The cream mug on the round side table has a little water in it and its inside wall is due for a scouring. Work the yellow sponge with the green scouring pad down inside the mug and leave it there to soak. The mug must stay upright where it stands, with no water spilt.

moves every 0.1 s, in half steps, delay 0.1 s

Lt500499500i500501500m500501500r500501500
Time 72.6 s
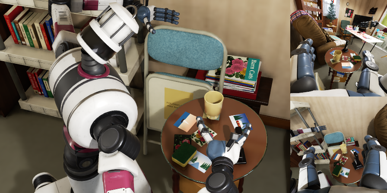C545 R547731438516509598595524482126t500425645i523574647m500574647r477574647e473745338 L508743598570507429430492429126t500576645i523426647m500426647r477426647e393721614

L505506480504502501500t500491500i500509500m500509500r500509500
L511514449512506500500t500488500i500512500m500512500r500512500e504502499
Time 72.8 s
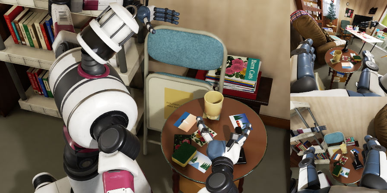C545 R547731438516509598595524482126t500425645i523574647m500574647r477574647e473745338 L508743598570507429430492429126t500575645i523427647m500427647r477427647e393721614

L517520420520508501500t500489500i500511500m500511500r500511500e508504501
L521520404524510499500t500491500i500504500m500504500r500504500e514498502
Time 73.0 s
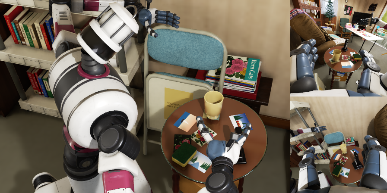C545 R547731438516509598595524482126t500425645i523574647m500574647r477574647e473745338 L509745591568511428428496431113t500567645i523436647m500436647r477436647e394720615

L521518392528512500500i500504500m500504500r500504500e524484503
L517520385534514503500t500502500i500501500m500501500r500501500e534468505
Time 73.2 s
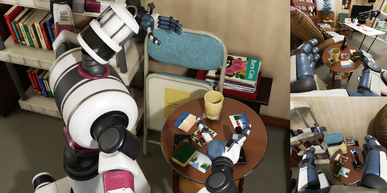C545 R547731438516509598595524482126t500425645i523574647m500574647r477574647e473745338 L511748580565518427425503434107t500562646i523438647m500438647r477438647e395720615

L514522383538516505500t500494502i500506501m500506501r500506501
L511526384540518505500t500499499i500502500m500502500r500502500
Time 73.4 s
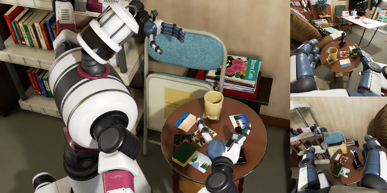C545 R547731438516509598596524483126t500425645i523574647m500574647r477574647e473745338 L513750568561528426422510439105t500562646i523440647m500440647r477440647e399717615

L513532385540524505500t500497500
L516536383539530507500t500489500i500506500m500506500r500506500
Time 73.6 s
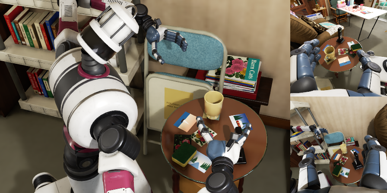C545 R547731438516509598595524482126t500425645i523574647m500574647r477574647e473745338 L514754555555540427417516446100t500560646i523442647m500442647r477442647e405711616

L521544388537536507500t500499500i500501500m500501500r500501500
L526552395533544508500t500491500i500505500m500505500r500505500
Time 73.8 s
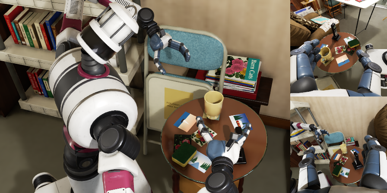C545 R547731438516509598595524482126t500425645i523574647m500574647r477574647e473745338 L517759540542554427409522463093t500555646i523445647m500445647r477445647e425697612

L531562403525550507500t500505499i500497500m500497500r500497500
L532570409519552507500
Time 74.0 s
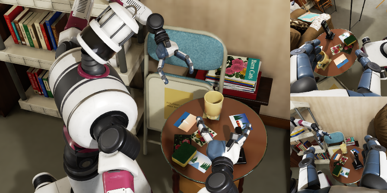C545 R547731438516509598595524482126t500425645i523574647m500574647r477574647e473745338 L518764532531561427405521478091t500554646i523445647m500445647r477445647e433694609

L532576413513554506500t500506499
L531582415507556507500i500498499m500498499r500498499
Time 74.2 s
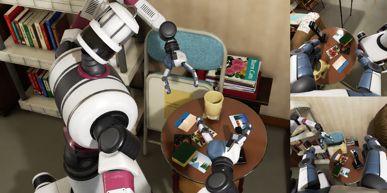C545 R547732438516509598595524482126t500425645i523574647m500574647r477574647e473745338 L522772523515566427402520498097t500558646i523443647m500443647r477443647e450693604

L531588417503558506500
L531592421499558504500
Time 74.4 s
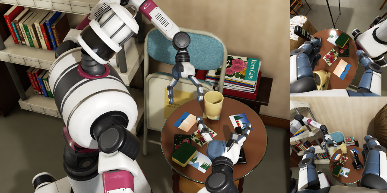C545 R547731438516509598595524482126t500425645i523574647m500574647r477574647e473745338 L524781514497568427403517520099t500559645i523442647m500442647r477442647e466699597

L526592425497554504500
L517590432497550504500
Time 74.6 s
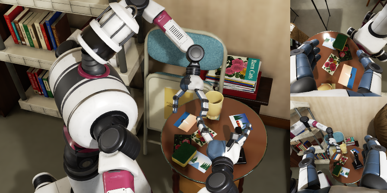C545 R547732438516509598595524482126t500425645i523574647m500574647r477574647e473745338 L527791506480567429410515540100t500559645i523442646m500442646r477442646e480708588

L508580443498544502500
L500568454498538500500
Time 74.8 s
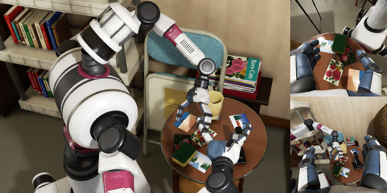C545 R547732438516509598595524482126t500425645i523574647m500574647r477574647e473745338 L528800499466566433418514556100t500560645i523442646m500442646r477442646e489718577

L496546471498524500500
L498522488500510500500
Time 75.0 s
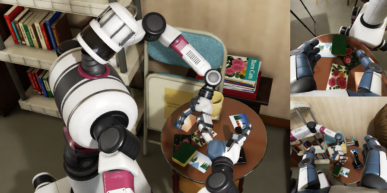C545 R547731438516509598595524482126t500425645i523574647m500574647r477574647e473745338 L528807494457565437426515566100t500560645i523442646m500442646r477442646e495726569

hold
L500500500
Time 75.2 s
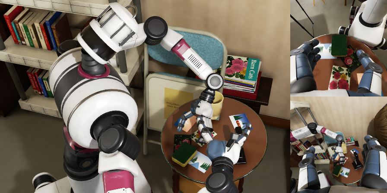C545 R547731438516509598596524482126t500425645i523574647m500574647r477574647e473745338 L528808494456565438428515567100t500560645i523442646m500442646r477442646e496729566

hold
L497512496500502500500
L493528491500506500500
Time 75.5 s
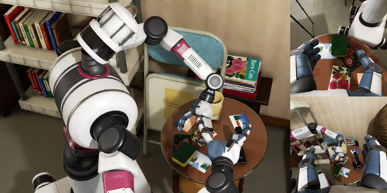C545 R547731438516509598595524482126t500425645i523574647m500574647r477574647e473745338 L528808494456565438427515567100t500560645i523442646m500442646r477442646e496728565

L488542486500508500500
L486548482500508500500
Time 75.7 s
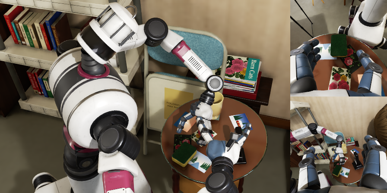C545 R547731438516509598595524482126t500425645i523574647m500574647r477574647e473745338 L527811493455565439429515569100t500560645i523442646m500442646r477442646e497730564

L484546482
L486540484t500498500i500502500m500502500r500502500
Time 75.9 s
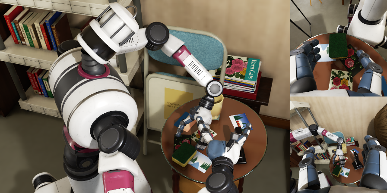C545 R547731438516509598595524482126t500425645i523574647m500574647r477574647e473745338 L525816491453565441431515571100t500560645i523442646m500442646r477442646e497734561

L489532488t500494500i500506500m500506500r500506500
L491526489
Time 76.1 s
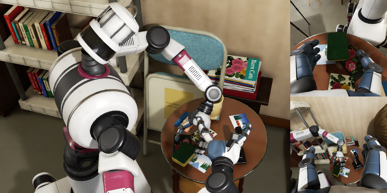C545 R547731438516509598595524483126t500425645i523574647m500574647r477574647e473745338 L524820489452565441431515571100t500559645i523442646m500442646r477442646e498737560

L495516491t500496500i500506500m500506500r500506500
L499508496i500504500m500504500r500504500
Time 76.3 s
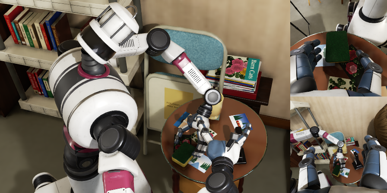C545 R547731438516509598595524482126t500425645i523574647m500574647r477574647e473745338 L523823488453565441431515571092t500556645i523446646m500446646r477446646e498739559

Lt500499500
Lt500497499i500502500m500502500r500502500
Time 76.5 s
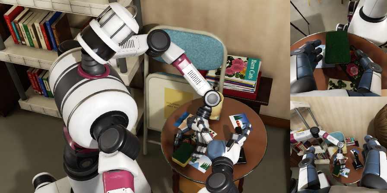C545 R547731438516509598595524483126t500425645i523574647m500574647r477574647e473745338 L523824488453565441431515571089t500555645i523448646m500448646r477448646e498739559

Lt500490499i500510500m500510500r500510500
Lt500489500i500513500m500513500r500513500
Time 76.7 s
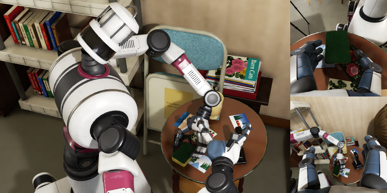C545 R547731438516509598595524483126t500425645i523574647m500574647r477574647e473745338 L523824488453565441431515571083t500552645i523451646m500451646r477451646e498739559

Lt500490500i500513500m500513500r500513500
Lt500492500i500512500m500512500r500512500
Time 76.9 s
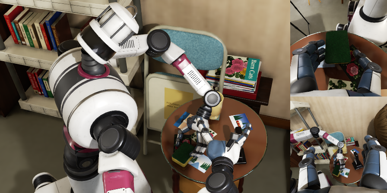C545 R547731438516509598596524483126t500425645i523574647m500574647r477574647e473745338 L523824488453565441431515571071t500547645i523458646m500458646r477458646e498739559

Lt500494500i500505500m500505500r500505500
Lt500494500i500505500m500505500r500505500
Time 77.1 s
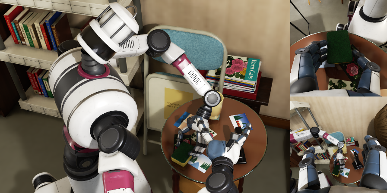C545 R547731438516509598596524483126t500425645i523574647m500574647r477574647e473745338 L523824488453565441431515571062t500543645i523465646m500463646r477465646e498739559

Lt500499500i500500501m500501500r500501500
Lt500490499i500505499m500506499r500506499
Lt500481497i500510499m500511499r500510499
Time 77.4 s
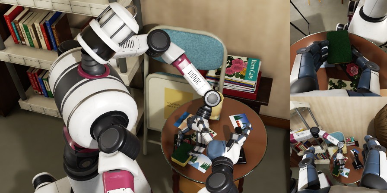C545 R547731438516509598596524483126t500425645i523574647m500574647r477574647e473745338 L523824488453565441431515571060t500541645i523466647m500464646r477466646e498739559

Lt500474495i500513498m500515498r500514498
Lt500477495i500512498m500514498r500513498
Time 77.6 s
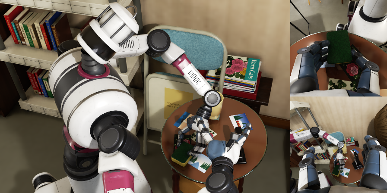C545 R547731438516509598596524483126t500425645i523574647m500574647r477574647e473745338 L523824488453565441431515571049t500534644i523472646m500468646r477470646e498739559

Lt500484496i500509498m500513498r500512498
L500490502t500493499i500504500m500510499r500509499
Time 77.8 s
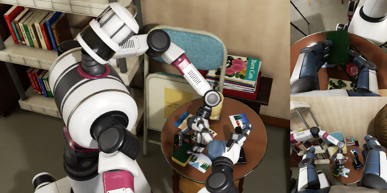C545 R547731438516509598596524483126t500425645i523574647m500574647r477574647e473745338 L523824488453565441431515571038t500527643i523478645m500471646r477473646e498739559

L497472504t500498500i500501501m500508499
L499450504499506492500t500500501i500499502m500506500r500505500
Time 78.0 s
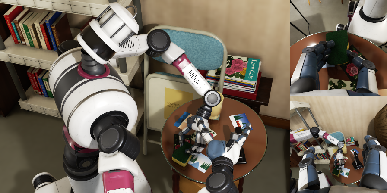C545 R547732438516509598595524483126t500425645i523574647m500574647r477574647e473745338 L523823488453565441431515571034t500525643i523481644m500473646r477475646e498739559

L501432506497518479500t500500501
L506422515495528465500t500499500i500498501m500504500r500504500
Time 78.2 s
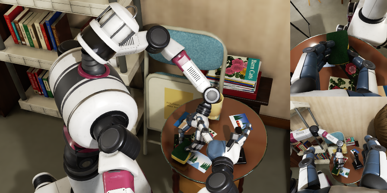C545 R547731438516509598596524483126t500425645i523574647m500574647r477574647e473745338 L523818488453566441433516572036t500528644i523481645m500474646r477476646e498734561

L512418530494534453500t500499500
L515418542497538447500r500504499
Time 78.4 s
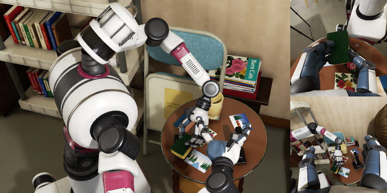C545 R547731438516509598596524483126t500425645i523574647m500574647r477574647e473745338 L523810490456571445443525578039t500530645i523480646m500474647r477475647e497726564

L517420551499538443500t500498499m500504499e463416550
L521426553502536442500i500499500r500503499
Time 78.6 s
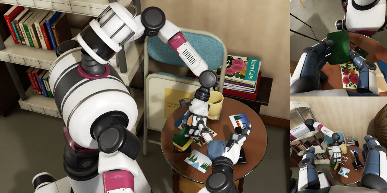C545 R547731438516509598596524483126t500425645i523574647m500574647r477574647e473745338 L525802494464578449460536584041t500532645i523479646m500474647r477475647e494716568

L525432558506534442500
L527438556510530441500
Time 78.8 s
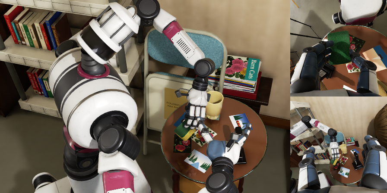C545 R547731438516509598596524483126t500425645i523574647m500574647r477574647e473745338 L528793502479587455485543589042t500533645i523479646m500474647r477475647e487703576

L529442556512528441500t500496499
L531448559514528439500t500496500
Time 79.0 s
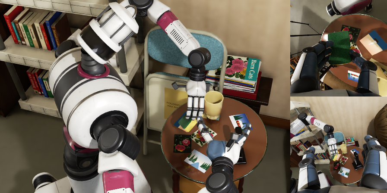C545 R547732438516509598596524483126t500425645i523574647m500574647r477574647e473745338 L530788506490591459500541591042t500534645i523479646m500474647r477475647e484699578

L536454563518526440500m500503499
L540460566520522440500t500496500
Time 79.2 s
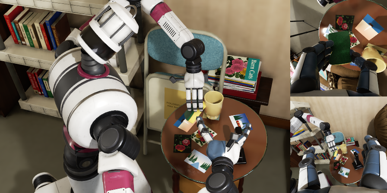C545 R547731438516509598596524483126t500425645i523574647m500574647r477574647e473745338 L534782513507593464518535592043t500534645i523479646m500474647r477475647e478692581

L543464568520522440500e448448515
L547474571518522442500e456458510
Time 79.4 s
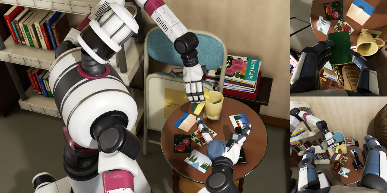C545 R547731438516509598596524483126t500425645i523574647m500574647r477574647e473745338 L539778520524592469532523592044t500535645i523478646m500473647r477475647e472685583

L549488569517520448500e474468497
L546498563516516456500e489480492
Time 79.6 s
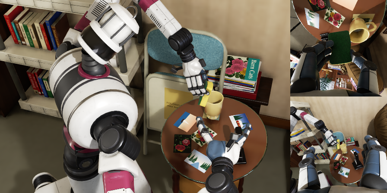C545 R547731438516509598595524483126t500425645i523574647m500574647r477574647e473745338 L546775530545585473545505589044t500535645i523478646m500473647r477475647e466679584

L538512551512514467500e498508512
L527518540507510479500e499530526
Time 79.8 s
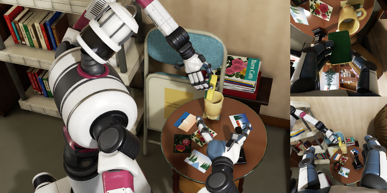C545 R546731438516509598596524483126t500425645i523574647m500574647r477574647e473745338 L550774536556579474550493586044t500535645i523478646m500473647r477475647e466679584

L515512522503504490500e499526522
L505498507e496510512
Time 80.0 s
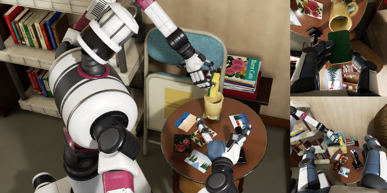C545 R547732438516509598595524482126t500425645i523574647m500574647r477574647e473745338 L552777539559577474552489584044t500535645i523478646m500473647r477475647e466681586

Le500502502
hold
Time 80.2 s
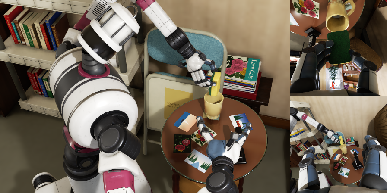C545 R546731438516509598596524483126t500425645i523574647m500574647r477574647e473745338 L553776539560576474553488584044t500535645i523478646m500473647r477475647e465682587

hold
hold
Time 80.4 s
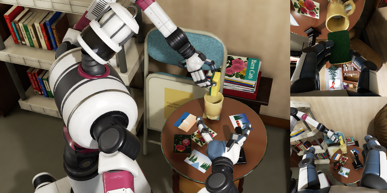C545 R547732438516509598595524482126t500425645i523574647m500574647r477574647e473745338 L553777540560576474552488584044t500535645i523478646m500473647r477475647e465682587

hold
L500500498
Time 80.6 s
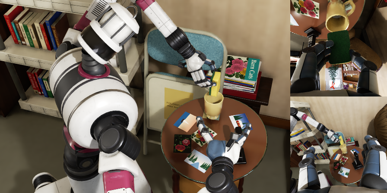C545 R547731438516509598596524483126t500425645i523574647m500574647r477574647e473745338 L553776540560576474552488584044t500535645i523478646m500473647r477475647e465682587

hold
hold
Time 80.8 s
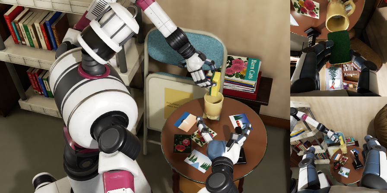C545 R547732438516509598595524483126t500425645i523574647m500574647r477574647e473745338 L553776539560576474552488584044t500535645i523478646m500473647r477475647e465682587

hold
hold
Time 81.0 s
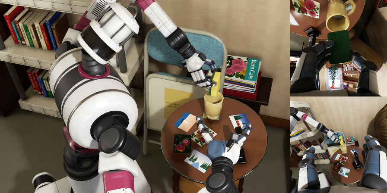C545 R547731438516509598596524483126t500425645i523574647m500574647r477574647e473745338 L553776539560576474552488584044t500535645i523478646m500473647r477475647e465682587

L500510502
L500518502498500498500
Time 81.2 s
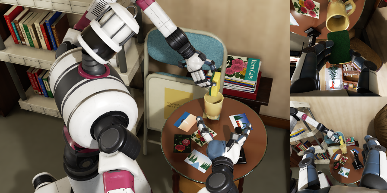C545 R547731438516509598596524483126t500425645i523574647m500574647r477574647e473745338 L553777539560576474552488584044t500535645i523478646m500473647r477475647e465683588

L499522504
L499522504
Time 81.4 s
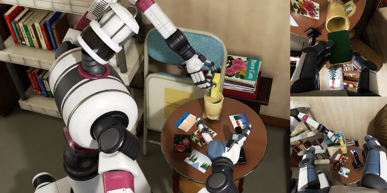C545 R547732438516509598595524482126t500425645i523574647m500574647r477574647e473745338 L553779539560575473552488584044t500535645i523478646m500473647r477475647e465685589

L498522502498500500500
L500520502
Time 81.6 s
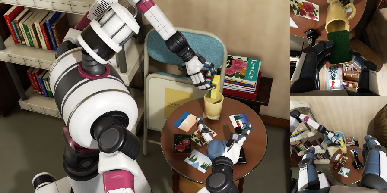C545 R547731438516509598595524483126t500425645i523574647m500574647r477574647e473745338 L553781540560575473552488584044t500535645i523478646m500473647r477475647e466690592

L500522502
L502520500
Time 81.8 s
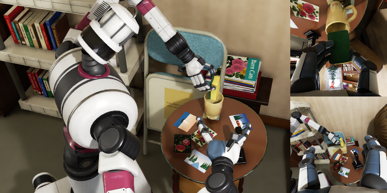C545 R547731438516509598595524482126t500425645i523574647m500574647r477574647e473745338 L553784540560575473552489585044t500535645i523478646m500473647r477475647e466692593

L502520498
L500520498
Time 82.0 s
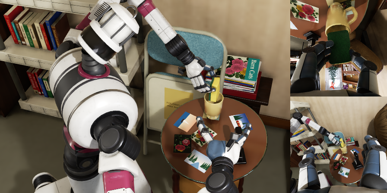C545 R547731438516509598595524483126t500425645i523574647m500574647r477574647e473745338 L553786540560575473552489585044t500535645i523478646m500473647r477475647e467695594

L500522498
L500524500
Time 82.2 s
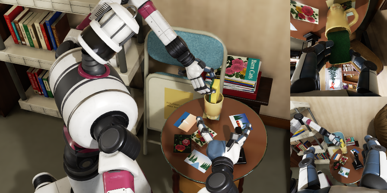C545 R547731438516509598595524483126t500425645i523574647m500574647r477574647e473745338 L553788540560575473552489585044t500535645i523478646m500473647r477475647e467696595

L500524500
L500524500i500499501
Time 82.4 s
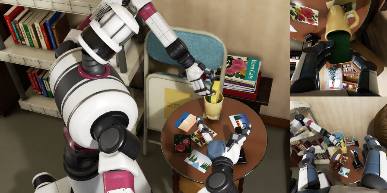C545 R547731438516509598595524483126t500425645i523574647m500574647r477574647e473745338 L553790540560575473552489585044t500535645i523478646m500473647r477475647e468699595

L500516500t500501500i500493501m500498500r500497500
Lt500509500i500482501m500487500r500486500
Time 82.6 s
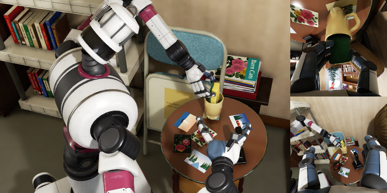C545 R547732438516509598595524483126t500425645i523574647m500574647r477574647e473745338 L553793540560575473552489585045t500535645i523477647m500472647r477474647e468702596

Lt500514500i500478501m500480500r500479500
Lt500513499i500479499m500482499r500480499
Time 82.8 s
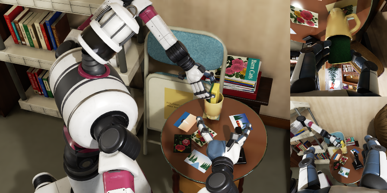C545 R547731438516509598596524483126t500425645i523574647m500574647r477574647e473745338 L553793540561575473552489585061t500541646i523465648m500462647r477464647e468702596

Lt500510499i500487499m500487499r500487499
Lt500505499m500495499r500495499
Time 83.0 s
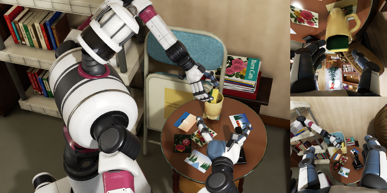C545 R547731438516509598595524483126t500425645i523574647m500574647r477574647e473745338 L553793540560575473552489585078t500548645i523454647m500453647r477453647e468702596

Lt500502500m500499500
hold
hold
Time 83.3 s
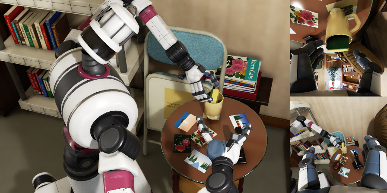C545 R547731438516509598596524483126t500425645i523574647m500574647r477574647e473745338 L553793540560575473552489585081t500550645i523452647m500452647r477452646e468702596

hold
hold
L502502500
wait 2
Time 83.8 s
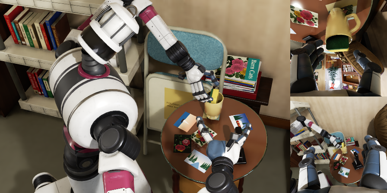C545 R547731438516509598596524483126t500425645i523574647m500574647r477574647e473745338 L553793540561575473552489585081t500550645i523452647m500452647r477452646e468702596

hold
L500484500
L502468502
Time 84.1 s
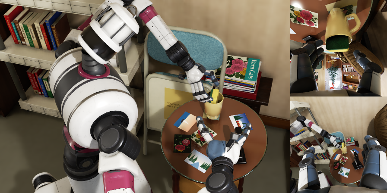C545 R547731438516509598596524483126t500425645i523574647m500574647r477574647e473745338 L553793540560575473552489585081t500550645i523452647m500452647r477452646e468703596

L507460505
L513464508
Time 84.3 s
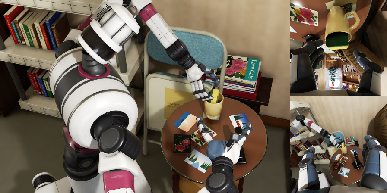C545 R547731438516509598596524483126t500425645i523574647m500574647r477574647e473745338 L554789540561575473552489585081t500550645i523452647m500452647r477452646e468697594

L526480518
L535494525
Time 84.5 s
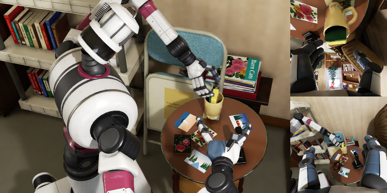C545 R547731438516509598596524483126t500425645i523574647m500574647r477574647e473745338 L555786541561575473552489585081t500550645i523452647m500452647r477452646e468694593

L540504530
L538508529
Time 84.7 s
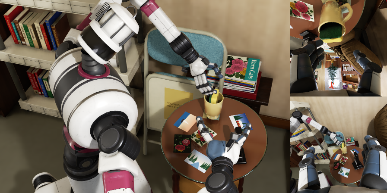C545 R547731438516509598595524482126t500425645i523574647m500574647r477574647e473745338 L558785543560575472552489585081t500550645i523452647m500452647r477452646e470690589

L526524520
L513540510
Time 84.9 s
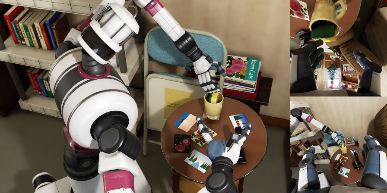C545 R547731438516509598595524482126t500425645i523574647m500574647r477574647e473745338 L562786546560575472552489584081t500550645i523452647m500452647r477452646e474687582

L503546506
L501540504
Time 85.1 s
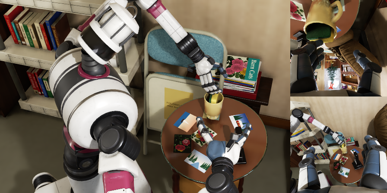C545 R547732438516509598595524482126t500425645i523574647m500574647r477574647e473745338 L564790547560575472552489584081t500550645i523452647m500452647r477452646e475691584

L500532500
L500526500
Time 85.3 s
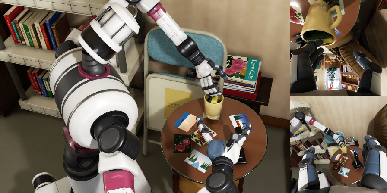C545 R547731438516509598595524482126t500425645i523574647m500574647r477574647e473745338 L564795548560575473552489584081t500550645i523452647m500452647r477452646e475697587

L502516502
L502508500
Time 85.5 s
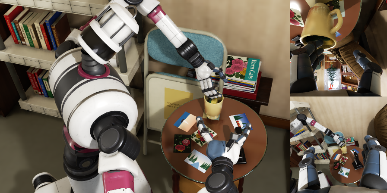C545 R547731438516509598596524482126t500425645i523574647m500574647r477574647e473745338 L564797548560575473552489585081t500550645i523453647m500452647r477452646e475700589

Li500499500
hold
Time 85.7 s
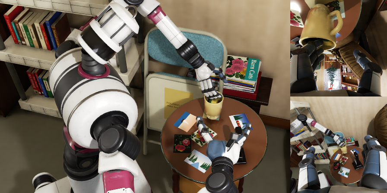C545 R547731438516509598596524483126t500425645i523574647m500574647r477574647e473745338 L564798548560575472552489585081t500550645i523453646m500452647r477452646e475701590

L500498500
L500476500
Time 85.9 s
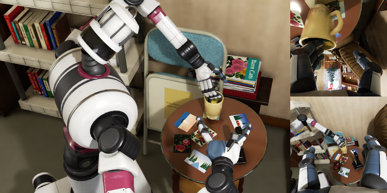C545 R547732438516509598595524483126t500425645i523574647m500574647r477574647e473745338 L564798548560575472552489585081t500550645i523452646m500452647r477452646e475701590

L498450502
L497424504i500498500
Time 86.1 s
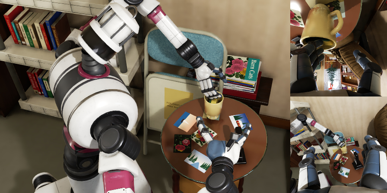C545 R547732438516509598595524483126t500425645i523574647m500574647r477574647e473745338 L564796548560575472552489585081t500550645i523452646m500452647r477452646e475699589

L494406511i500499500
L487400522
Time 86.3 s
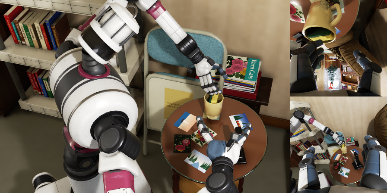C545 R547731438516509598596524483126t500425645i523574647m500574647r477574647e473745338 L563786548561575472552489584081t500550645i523452646m500452647r477452646e475681575

L475406533i500501500
L467426548
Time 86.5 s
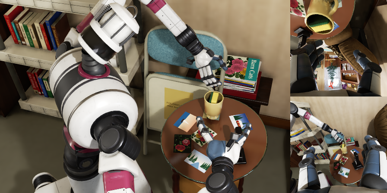C545 R547731438516509598596524483126t500425645i523574647m500574647r477574647e473745338 L562775551561575473552488585081t500550645i523451646m500452647r477452646e472670565

L464446560e459456487
L466466560e466476510
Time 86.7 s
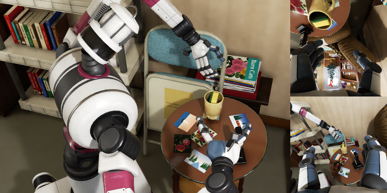C545 R547731438516509598596524483126t500425645i523574647m500574647r477574647e473745338 L559769555561575473552489585081t500550645i523452646m500452647r477452646e470667563

L471482555
L483494534
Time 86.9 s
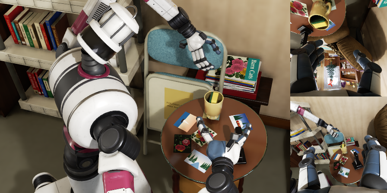C545 R547731438516509598596524483126t500425645i523574647m500574647r477574647e473745338 L554765563561575473552489585081t500550645i523452646m500452647r477452646e465664565

hold
L500500500
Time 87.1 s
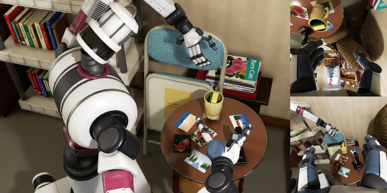C545 R547731438516509598596524483126t500425645i523574647m500574647r477574647e473745338 L553764566561575473552489585081t500550645i523452646m500452647r477452646e465664565

hold
hold
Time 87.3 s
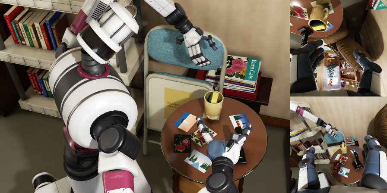C545 R547731438516509598596524483126t500425645i523574647m500574647r477574647e473745338 L553764566561575473552489585081t500550645i523452646m500452647r477452646e465664565

hold
hold
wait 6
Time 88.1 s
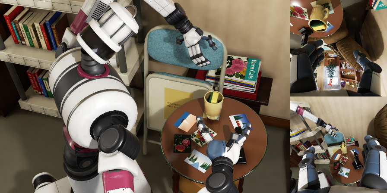C545 R547731438516509598596524483126t500425645i523574647m500574647r477574647e473745338 L553764566560575473552489585081t500550645i523452646m500452647r477452646e465664565

hold
hold
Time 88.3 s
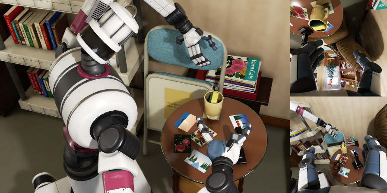C545 R547731438516509598596524483126t500425645i523574647m500574647r477574647e473745338 L553764566560575473552489585081t500550645i523452646m500452647r477452646e465664565

hold
hold
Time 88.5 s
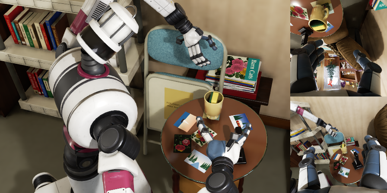C545 R547731438516509598596524483126t500425645i523574647m500574647r477574647e473745338 L553764566560575473552489585081t500550645i523452646m500452647r477452646e465664565

done
